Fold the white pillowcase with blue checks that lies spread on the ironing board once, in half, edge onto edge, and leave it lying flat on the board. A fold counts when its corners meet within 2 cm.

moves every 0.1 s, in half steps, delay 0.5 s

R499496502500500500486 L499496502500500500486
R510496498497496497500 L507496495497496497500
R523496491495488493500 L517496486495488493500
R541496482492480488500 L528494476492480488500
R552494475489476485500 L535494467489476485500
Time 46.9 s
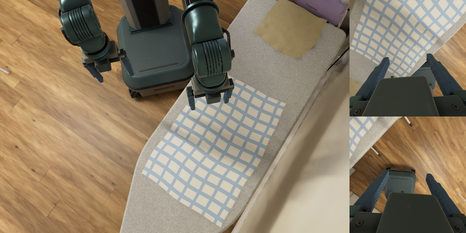C571 R444685342500600500402499482080e436622366 L510685317500600500401500483080e506622343

R557492472487474484500 L541492463486472483500
R558490473486472483500 L542490462484472484500
R560488472483472483500 L542488462484472484500
R560486474481472485500 L542486462483472486500
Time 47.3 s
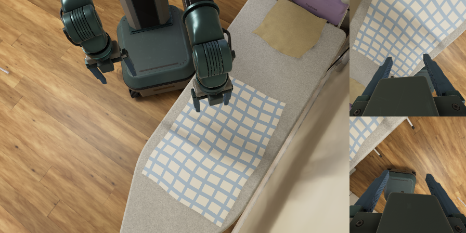C571 R448685340504600497403503475066e438622365 L513685314504600497403503476066e507622342

R560484474483472486500 L541484463481472485500
R558484473483472486500 L541482463480472486500
R557480472480474486500 L539480462480472486500
R557478475479474488500 L541478463479474488500
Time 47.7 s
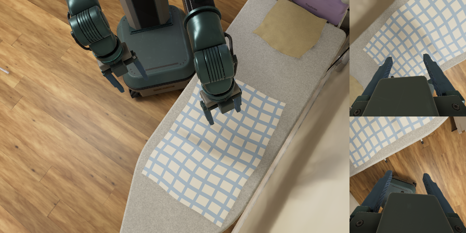C571 R459684334515598490410510458066e440622364 L520684307515598490409510459066e507622339

R557478477479474488500 L538476464479474488500
R556476476477474487500 L538476467479474488500
R553476476476476488500 L535476467478476489500
R552474478478478489500 L532474467476478491500
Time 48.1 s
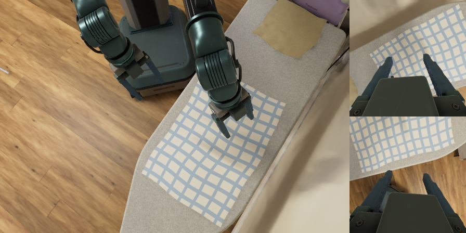C571 R473681327529594481423511437066e446622363 L530681298529594481423511437066e508622335

R542476483482482493500 L527474473481482492500
R529482490487488494500 L520480482487486494500
R514488496493494496500 L509486492493492496500
hold
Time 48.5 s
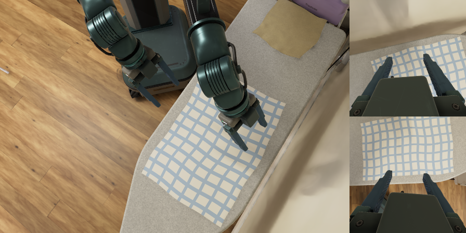C571 R483677322539588474435507424066e449622362 L537678291539588474435507424066e509622333

L499494502
hold
hold
hold
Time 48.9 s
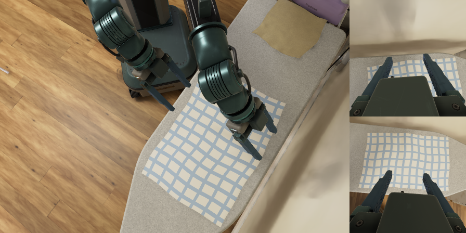C571 R492674319547583469445500417066e452622361 L543674285547583469445500416066e509622330

R499496502
R499502502 L499502502
R499512502e500516497 L499512502e501516498
R499524502e500528497 L499524502e500528500
R499534502e501538498 L499534502e500538500
R500544503e503544497 L499544502e503544497
R500552503e507546495 L499552502e505546497
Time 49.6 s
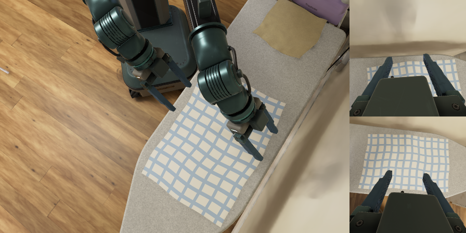C571 R492674319547583469445500417066e452622361 L543674285547582469445500416066e509622330

R499554502e506546492 L500554503e507546495
R499552502e505546494 L500552503e504546498
R499550502e501546496 L497548503e501546498
R499550502e503546497 L497550503e501546498
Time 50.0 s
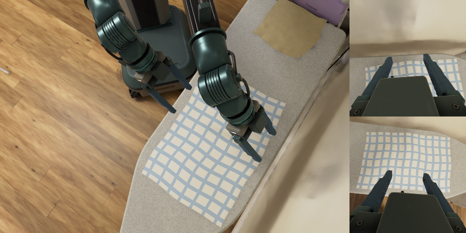C571 R492679319547583469445500417066e452627361 L543679285547583469445500416066e509627330

R499550502e503546497 L499550502e501546498
R499550502e501546498 L500548503e501546498
R499548502e501546498 L499548502e500546500
R499550502e501546498 L499550502e501546498
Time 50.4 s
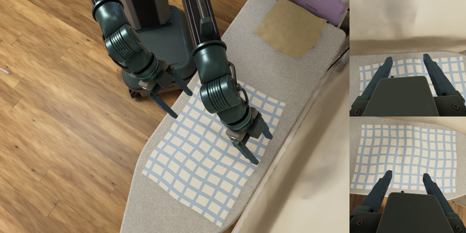C571 R492691319546583470445500417066e453640361 L543691285546584470445500416066e510640330

R499550502e501546498 L499548502e503546497
R500550503e501546498 L499550502e501546498
R500550503e501546498 L499550502e501546498
R499548502e501546498 L499548502e501546498
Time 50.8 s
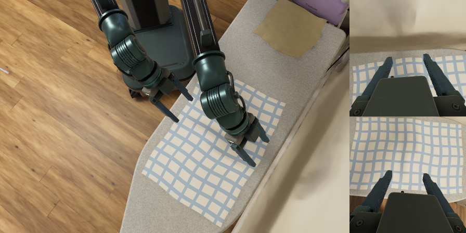C571 R492700319546584470445500417066e453647361 L543700285546584470445500416066e510647330

R499548502e500546497 L499548502e500546500
R499550502e500546497 L499550502e501546498
R499548502e501546498 L499548502e501546498
R499542502e496546502 L500540503e497546503
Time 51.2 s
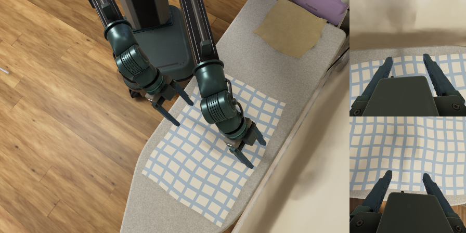C571 R492710319546584470445500417066e453657361 L543710285546583470445500416066e510657330

R499530502e495540503 L499528502e495540503
R499516502e496524502 L499516502e496524502
L499502502
hold
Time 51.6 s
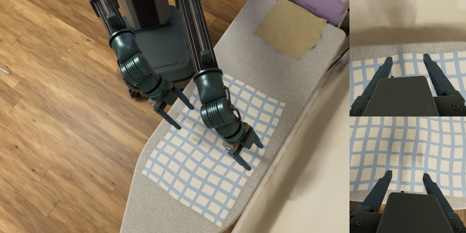C571 R492720319546583470445500417066e453667361 L543720285546584470445500416066e510667330

hold
hold
hold
hold
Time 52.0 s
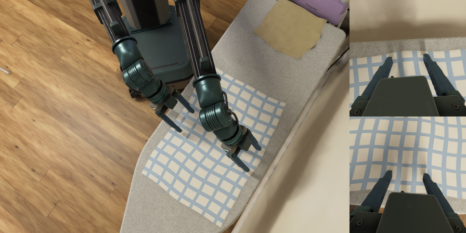C571 R492727319547583469445500417066e452675361 L543727285547582469445500416066e509675330

hold
R499498502 L499498502
R499500502 L499500502
R499502502 L499500502
R500502503 L499500502
R500502503 L499502502
R499504502 L499504502
R499504502 L499504502
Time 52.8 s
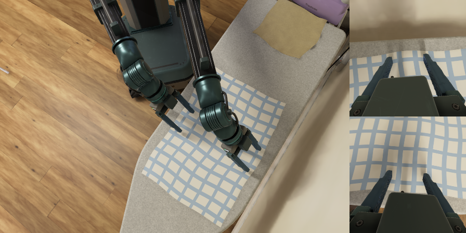C571 R492727319547583469445500417066e452675361 L543727285547582469445500416066e509675330

R499504502 L500504503
R499506502 L500504503
R499506502 L499506502
R500496500e501498498 L500496500e501498498
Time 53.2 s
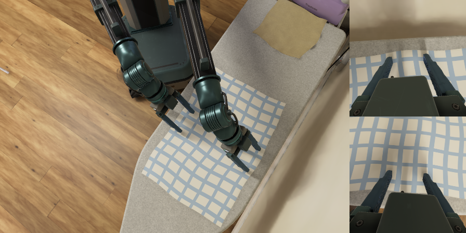C571 R492728319547583469445500417066e452676361 L543728285547582469445500416066e509676330

hold
hold
hold
hold
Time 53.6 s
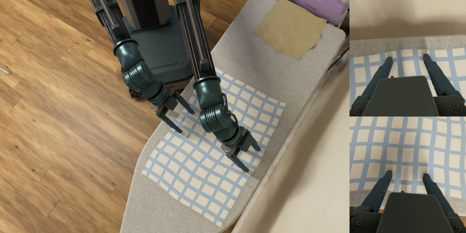C571 R492730319547582468445500417066e452679361 L543730286548582469445500416066e509679330

hold
R497500503 L499498502
R497502503 L499502502
hold
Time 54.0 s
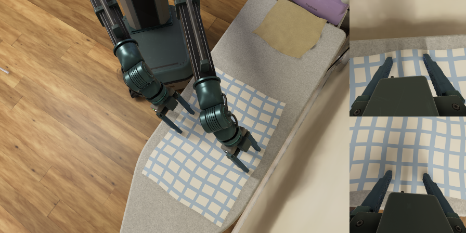C571 R492730319547582469445500417066e452678361 L543730285547582469445500416066e509678330

hold
R500502503
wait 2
R500502503503500500490 L499502502502500501490
R500502503503500500490 L499502502500500500490
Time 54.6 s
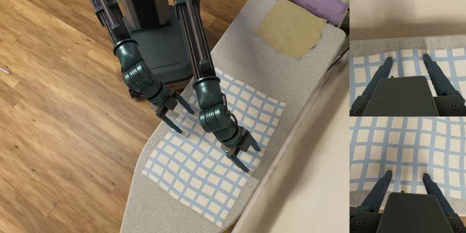C571 R492730319547582468445499417066e452678361 L543730285548582469445500416066e509678330

R499502502503500500490 L499502502500500500490
L499502502502500501490
R500502503502500501490 L500502500502500501490
R502502504502500501490 L500502500500500503490
R502502504504500501490 L500502500500500503490
R500502503504500501490 L500502500502500501490
L500502500502500501490
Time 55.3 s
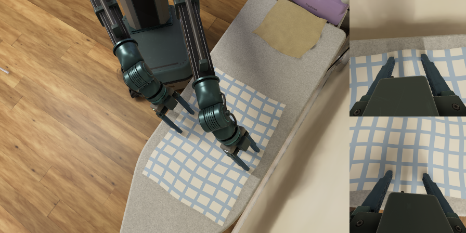C571 R492730318548582468445499417057e452679361 L543730286548582468445500416057e509679330

R502502504502498501490 L500502500500500503490
R502502504502498501490 L502502501500500503490
R502502501504500501490 L500502500502500501490
R500502500504500501490 L500502500502500501490
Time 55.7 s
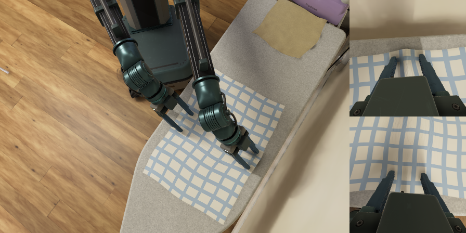C571 R492730319548582467444500417056e452679361 L543730286548582468445500416047e509679331

R500502500502500501490
R503502503502500501490
R503502503502500501490 L501502498502498501490
R503502503502498501491 L501502498502498501490
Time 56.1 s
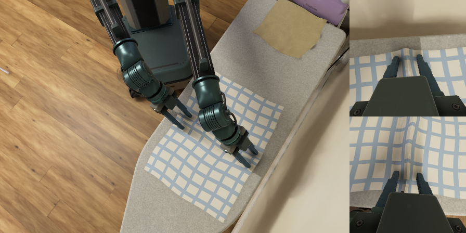C571 R492730319548582467445499417037e452679362 L542730286548582468445500417037e509679331

R502502501502498501494 L501502498500500503490
R502502501502500501495 L501502498500500503491
L503502500502500501495
R500502497502500501500 L503502500502500501495
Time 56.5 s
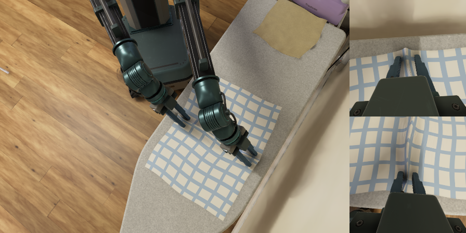C571 R491730319548582468444500417013e452679362 L542730286548582468445500417021e509679330

R500502497500498503500 L503502500500500503495
R498500499488496511500 L503500500488502511500
R498498499475494518500 L503498500476504519500
R500494497468494523500 L501494498469506521500
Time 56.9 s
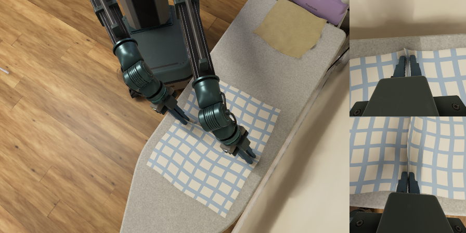C571 R492730319548582468445500417003e452679362 L542730286548582468445500416009e509679331

R501488498467492522500 L501488498468506523500
R500482500467492522500 L501482498467506525500
R498476499465492520500 L501474498467506525500
R497468500463494519500 L500466500467506525500
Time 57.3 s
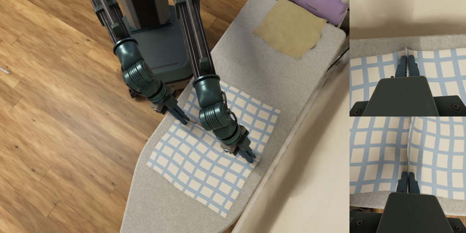C571 R492730319547582466446496416003e453679363 L542730286546582466445496417003e510679332

R499462502463494519500 L499462502467504525500
R500460503463494519500 L499458502467504525500
R499456502465494518500 L500454503468504523500
R497452500465496518500 L499450502468504523500
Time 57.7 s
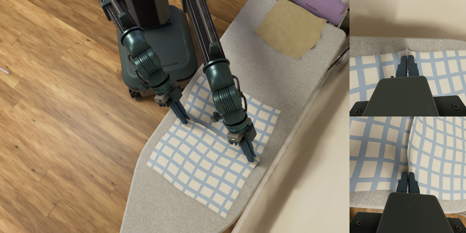C571 R492728319536578448454467418003e458679374 L543728286529578444445466424003e520679347

R497448500465496518500 L498446499470504524500
R494444495465498518500 L494444492468502526500
R487442487465500518500 L490440487468500526500
R482438478463500516500 L482436478468500526500
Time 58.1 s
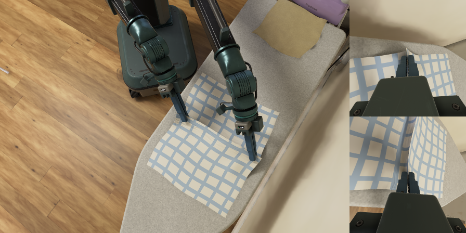C571 R492722319529568433462444426003e461679382 L543722285516569429450444434003e525679354

R477434471463500516500 L477434471468502526500
R471432463463500516500 L471432463470502524500
R468428458463502516500 L468428458468500523500
R466426454462502518500 L466426454467500525500
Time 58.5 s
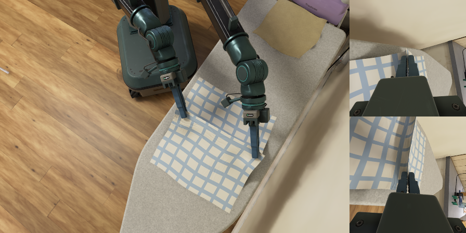C571 R491712318524553419473423442003e462679390 L542712285504553415460423450003e532679362

R464426452462500518500 L467424452468500526500
R464424452463500516500 L467424452468500526500
R466424456463500516500 L467424455468500526500
R469430459466500516500 L471428460471500523500
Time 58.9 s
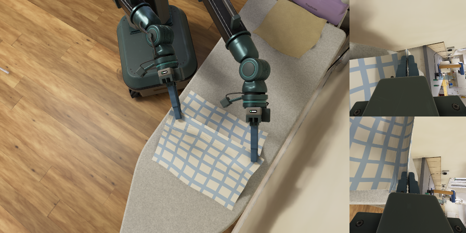C571 R487700312518533408483408464003e462679390 L538700279495533406476408469003e533679362

R477444471474500512500 L479442472478500518500
R504484511493500502500 L504484511495500503500
R534524556514500493500 L534524554512500489500
R550548580526500488500 L550546580521500481500
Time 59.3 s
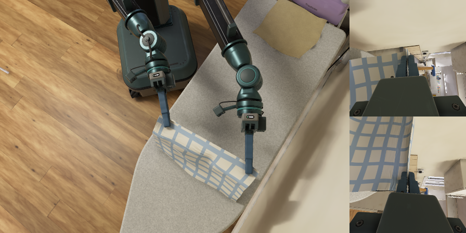C571 R481686302515511402495401488003e458679385 L531686269492511401493401490003e529679355

R550556580530502486500 L550556580525500479500
R550562578533500485500 L549562576529500477500
R550564578534500484500 L550562575529500477500
R547564575535500482500 L548562573530500476500
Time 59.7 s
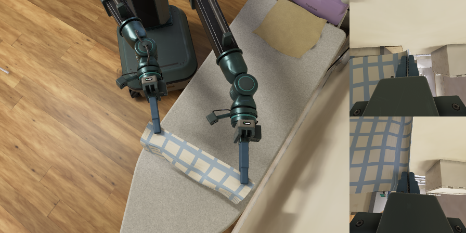C571 R478678298516498401502400502003e457679384 L529678265491498400503400501003e529679354

R544562570534500484500 L544562570530500476500
R540562564534500484500 L540560564530500476500
R538560560535500482500 L537558559530498476500
R534558554535500482500 L534556554530498476500
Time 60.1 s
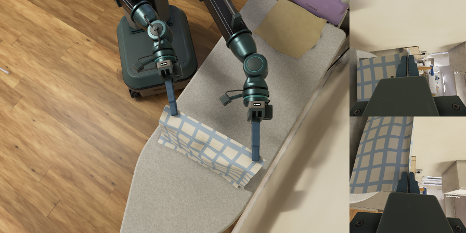C571 R488688313515515402493402484003e463679394 L538689280492515401489402486003e534679365

R530554548534502484500 L529554547530498476500
R525550542534504484500 L525550542530496476500
R522548536534506484500 L522546536529494477500
R519544531532508483500 L517544530531494479500
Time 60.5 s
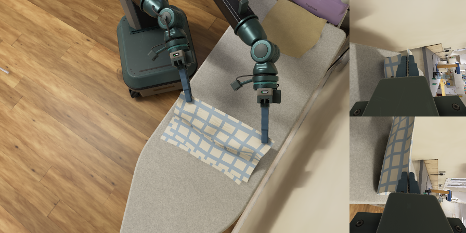C571 R497702327518536408481410461003e469679403 L548702294496536407473410466003e540679375

R517540527532510483500 L515540526531492479500
R511536522531510481500 L512536520529492477500
R507532516531510481500 L509530518529492477500
R504524511526508485500 L504522511525494482500
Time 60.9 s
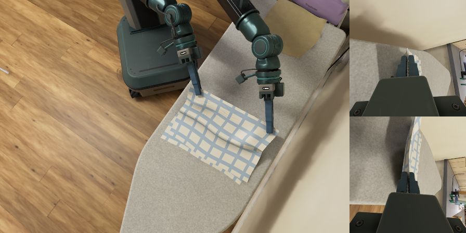C571 R504713337522555419470425441003e473679406 L555713304506555416459425448003e540679379

R501514506517506488500 L502514507517496488500
R497506503511504493500 L500506503511496493500
hold
hold
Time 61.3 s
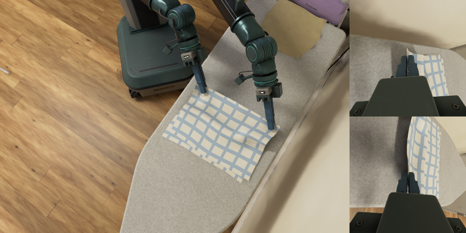C571 R508722342525569432457445428003e475679403 L559722309519569430452445432003e536679376

R499496502
hold
hold
R505502512508500494515 L507502514508500494515
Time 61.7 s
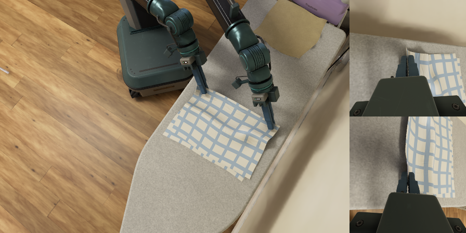C571 R509726344529575441450459424003e474679399 L560726310529575441450459424003e533679371

R512508523517498486500 L514506524517500486500
R514508527523498478500 L514506527523498478500
R514504524527498473500 L514502524527498473500
R514502524530500473500 L514502524530498473500
R515500526530500476500 L514500524529500477500
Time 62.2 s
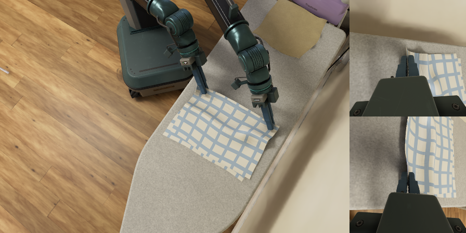C571 R509726344529576441449460424003e474679399 L560726311529576442450460423003e532679371

R517500530523500485500 L517500527523500485500
R519498531514498493500 L519498531515500491500
R523498535505498497500 L520498535
R522498536 L522496536
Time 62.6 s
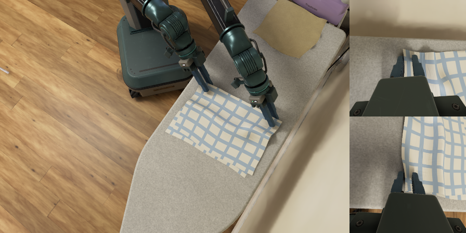C571 R512728349542579455446482418018e471679397 L563728316542579455446482418018e529679368

R522498539 L524496540
R524494540500500497500 L524494540498500499500
R517482527495500491500 L515482526495500491500
R507470511490500484500 L505468509490500484500
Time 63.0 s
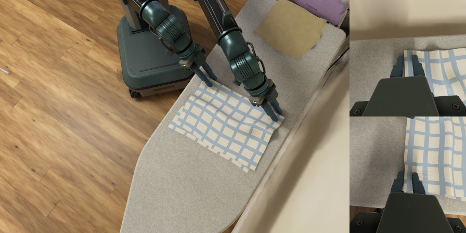C571 R517729355550580466445499417018e470679396 L567729322550580467445500417018e528679367

R497462500487500479500 L499460502487500479500
R496458499487500479500 L499456502487500479500
R499462502488500480500 L499460502487500481500
R499468502490500484500 L497466500490500484500
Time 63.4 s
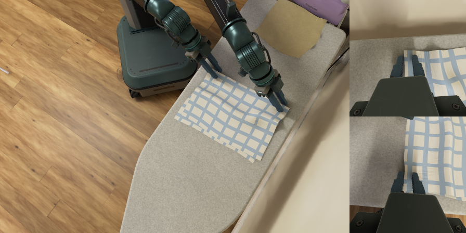C571 R521728362551579466445500417018e472679401 L572729329551579466445500417018e531679373

R499478502 L497478500
L499488502498500496500
hold
hold
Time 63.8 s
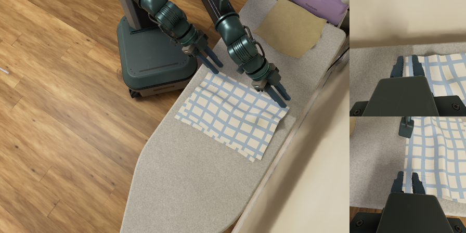C571 R521721362562566459445500417018e466679407 L572721329562566459445500417018e525679379

L499496502
hold
R489498485500500500482 L486498489500500500482
R472498459 L464498462
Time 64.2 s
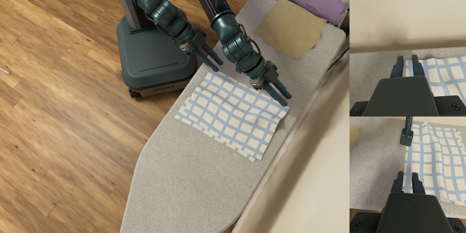C571 R521718362565563457445500417018e464679408 L572718329565562457445500417018e523679380

R455500435 L446500440
R449500427502500501500 L436500429500500503500
R447500423 L436500429
R447498423 L438498428
R449506424502500504500 L438506431502500504500
R450514425504500508500 L438514431506500508500
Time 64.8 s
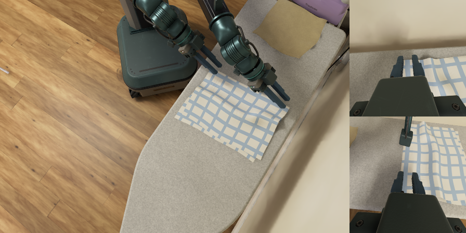C571 R519718358565563457445500417014e462679404 L569718326565563457445500417018e521679377

R458526437509500515500 L447526441510500513500
R470538457513500521500 L463538459513500521500
R482538478514502524500 L479538478514500524500
R492526491510502519500 L491526492510502519500
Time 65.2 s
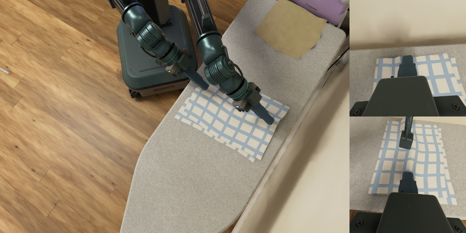C571 R508719342564564458445501416000e455679390 L556719311564564458445500416000e511679362

R497516500508500512500 L496516499507502514500
R499510502505500509500 L497510503507500511500
R499506502505500507500 L502504501
L502500501
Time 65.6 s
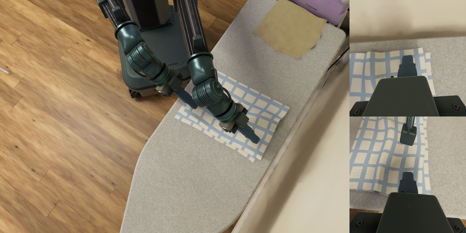C571 R500725329558573463445501416000e452679375 L546725298558572463445500416000e506679347

hold
hold
R485500496 L488500498
R474500491 L477500494
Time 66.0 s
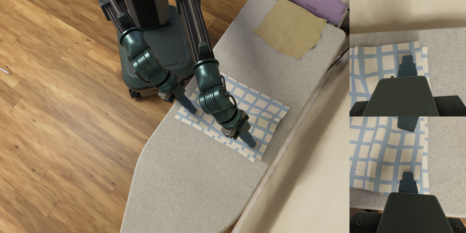C571 R499729328549580467445500417000e456679371 L544730297549581467445500417000e509679343

R466500488 L471500491
R470500489 L471500491
R475500490 L477500494
R482498493499502502500 L484498494500502500500
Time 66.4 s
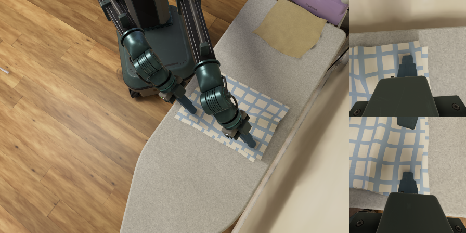C571 R498730328549581468445501417000e456679370 L544730297549581468445500416000e509679342

R488486495494510495500 L491486498495510493500
R494472498487520487540 L494472498489520485540
R497460500484526482540 L497460503482526480540
R499456504482526480540 L499454504481526479540
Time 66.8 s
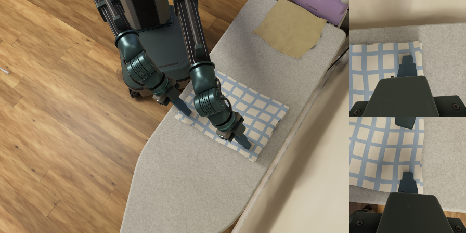C571 R493730326549581468445501417000e452679368 L539730296549581468445500416000e505679341

R500454503482526480540 L500454503482526480540
R499452502481526482540 L500452500481526482540
R498452499480526483540 L499450502480524483540
R499450502479526485529 L500448503478524482531
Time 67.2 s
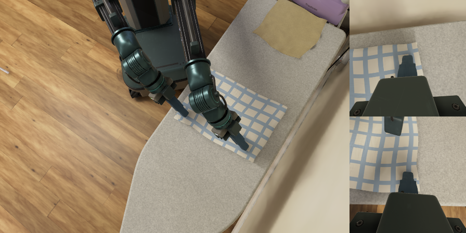C571 R492727325551576459437500422000e450679372 L538727295551576459438500422000e503679344

R499450502479526485500 L500448503480526483500
R499448502479524485500 L499448502479526485500
R500452500480522486500 L499452502480522489500
R499460502485518490500 L499460502484518492500
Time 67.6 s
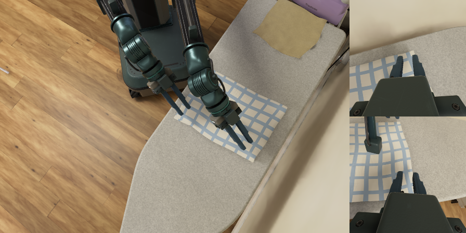C571 R492718325551562440424500435028e448679383 L538718295551562440424500435026e503679356

R500476503491510495500 L499474502489510494500
R499488502496504499500
hold
hold
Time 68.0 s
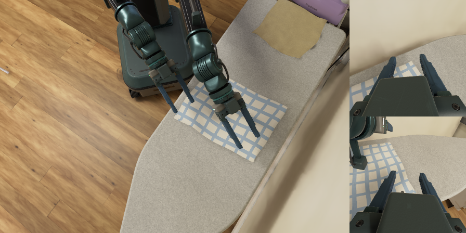C571 R492707325543545422413500451050e451679395 L538707295544545422413500451050e506679369

hold
hold
hold
hold
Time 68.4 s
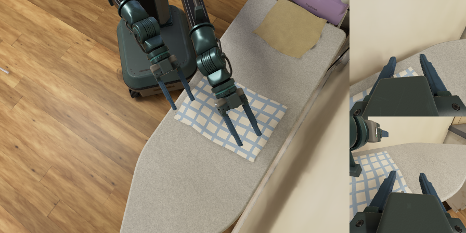C571 R492705325541541418410500455050e453679397 L538705295541541418411500455050e507679371

L497496503
hold
hold
hold
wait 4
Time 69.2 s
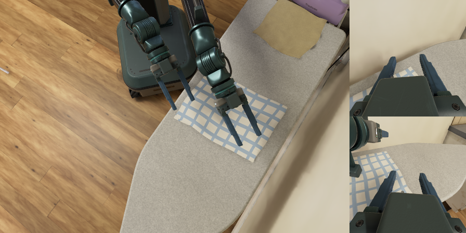C571 R492705325541541418411500455050e453679397 L538704296541541419411500455050e507679372

hold
hold
hold
hold
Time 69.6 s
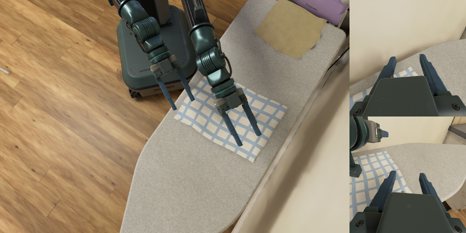C571 R492705325541541418410500455050e453679397 L538704295541541419411500455050e507679371

hold
hold
hold
hold
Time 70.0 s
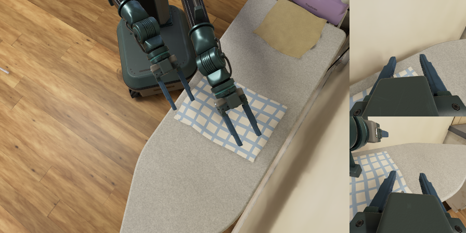C571 R492705325541541418410500455050e453679397 L538704295541541419411500455050e507679371

done
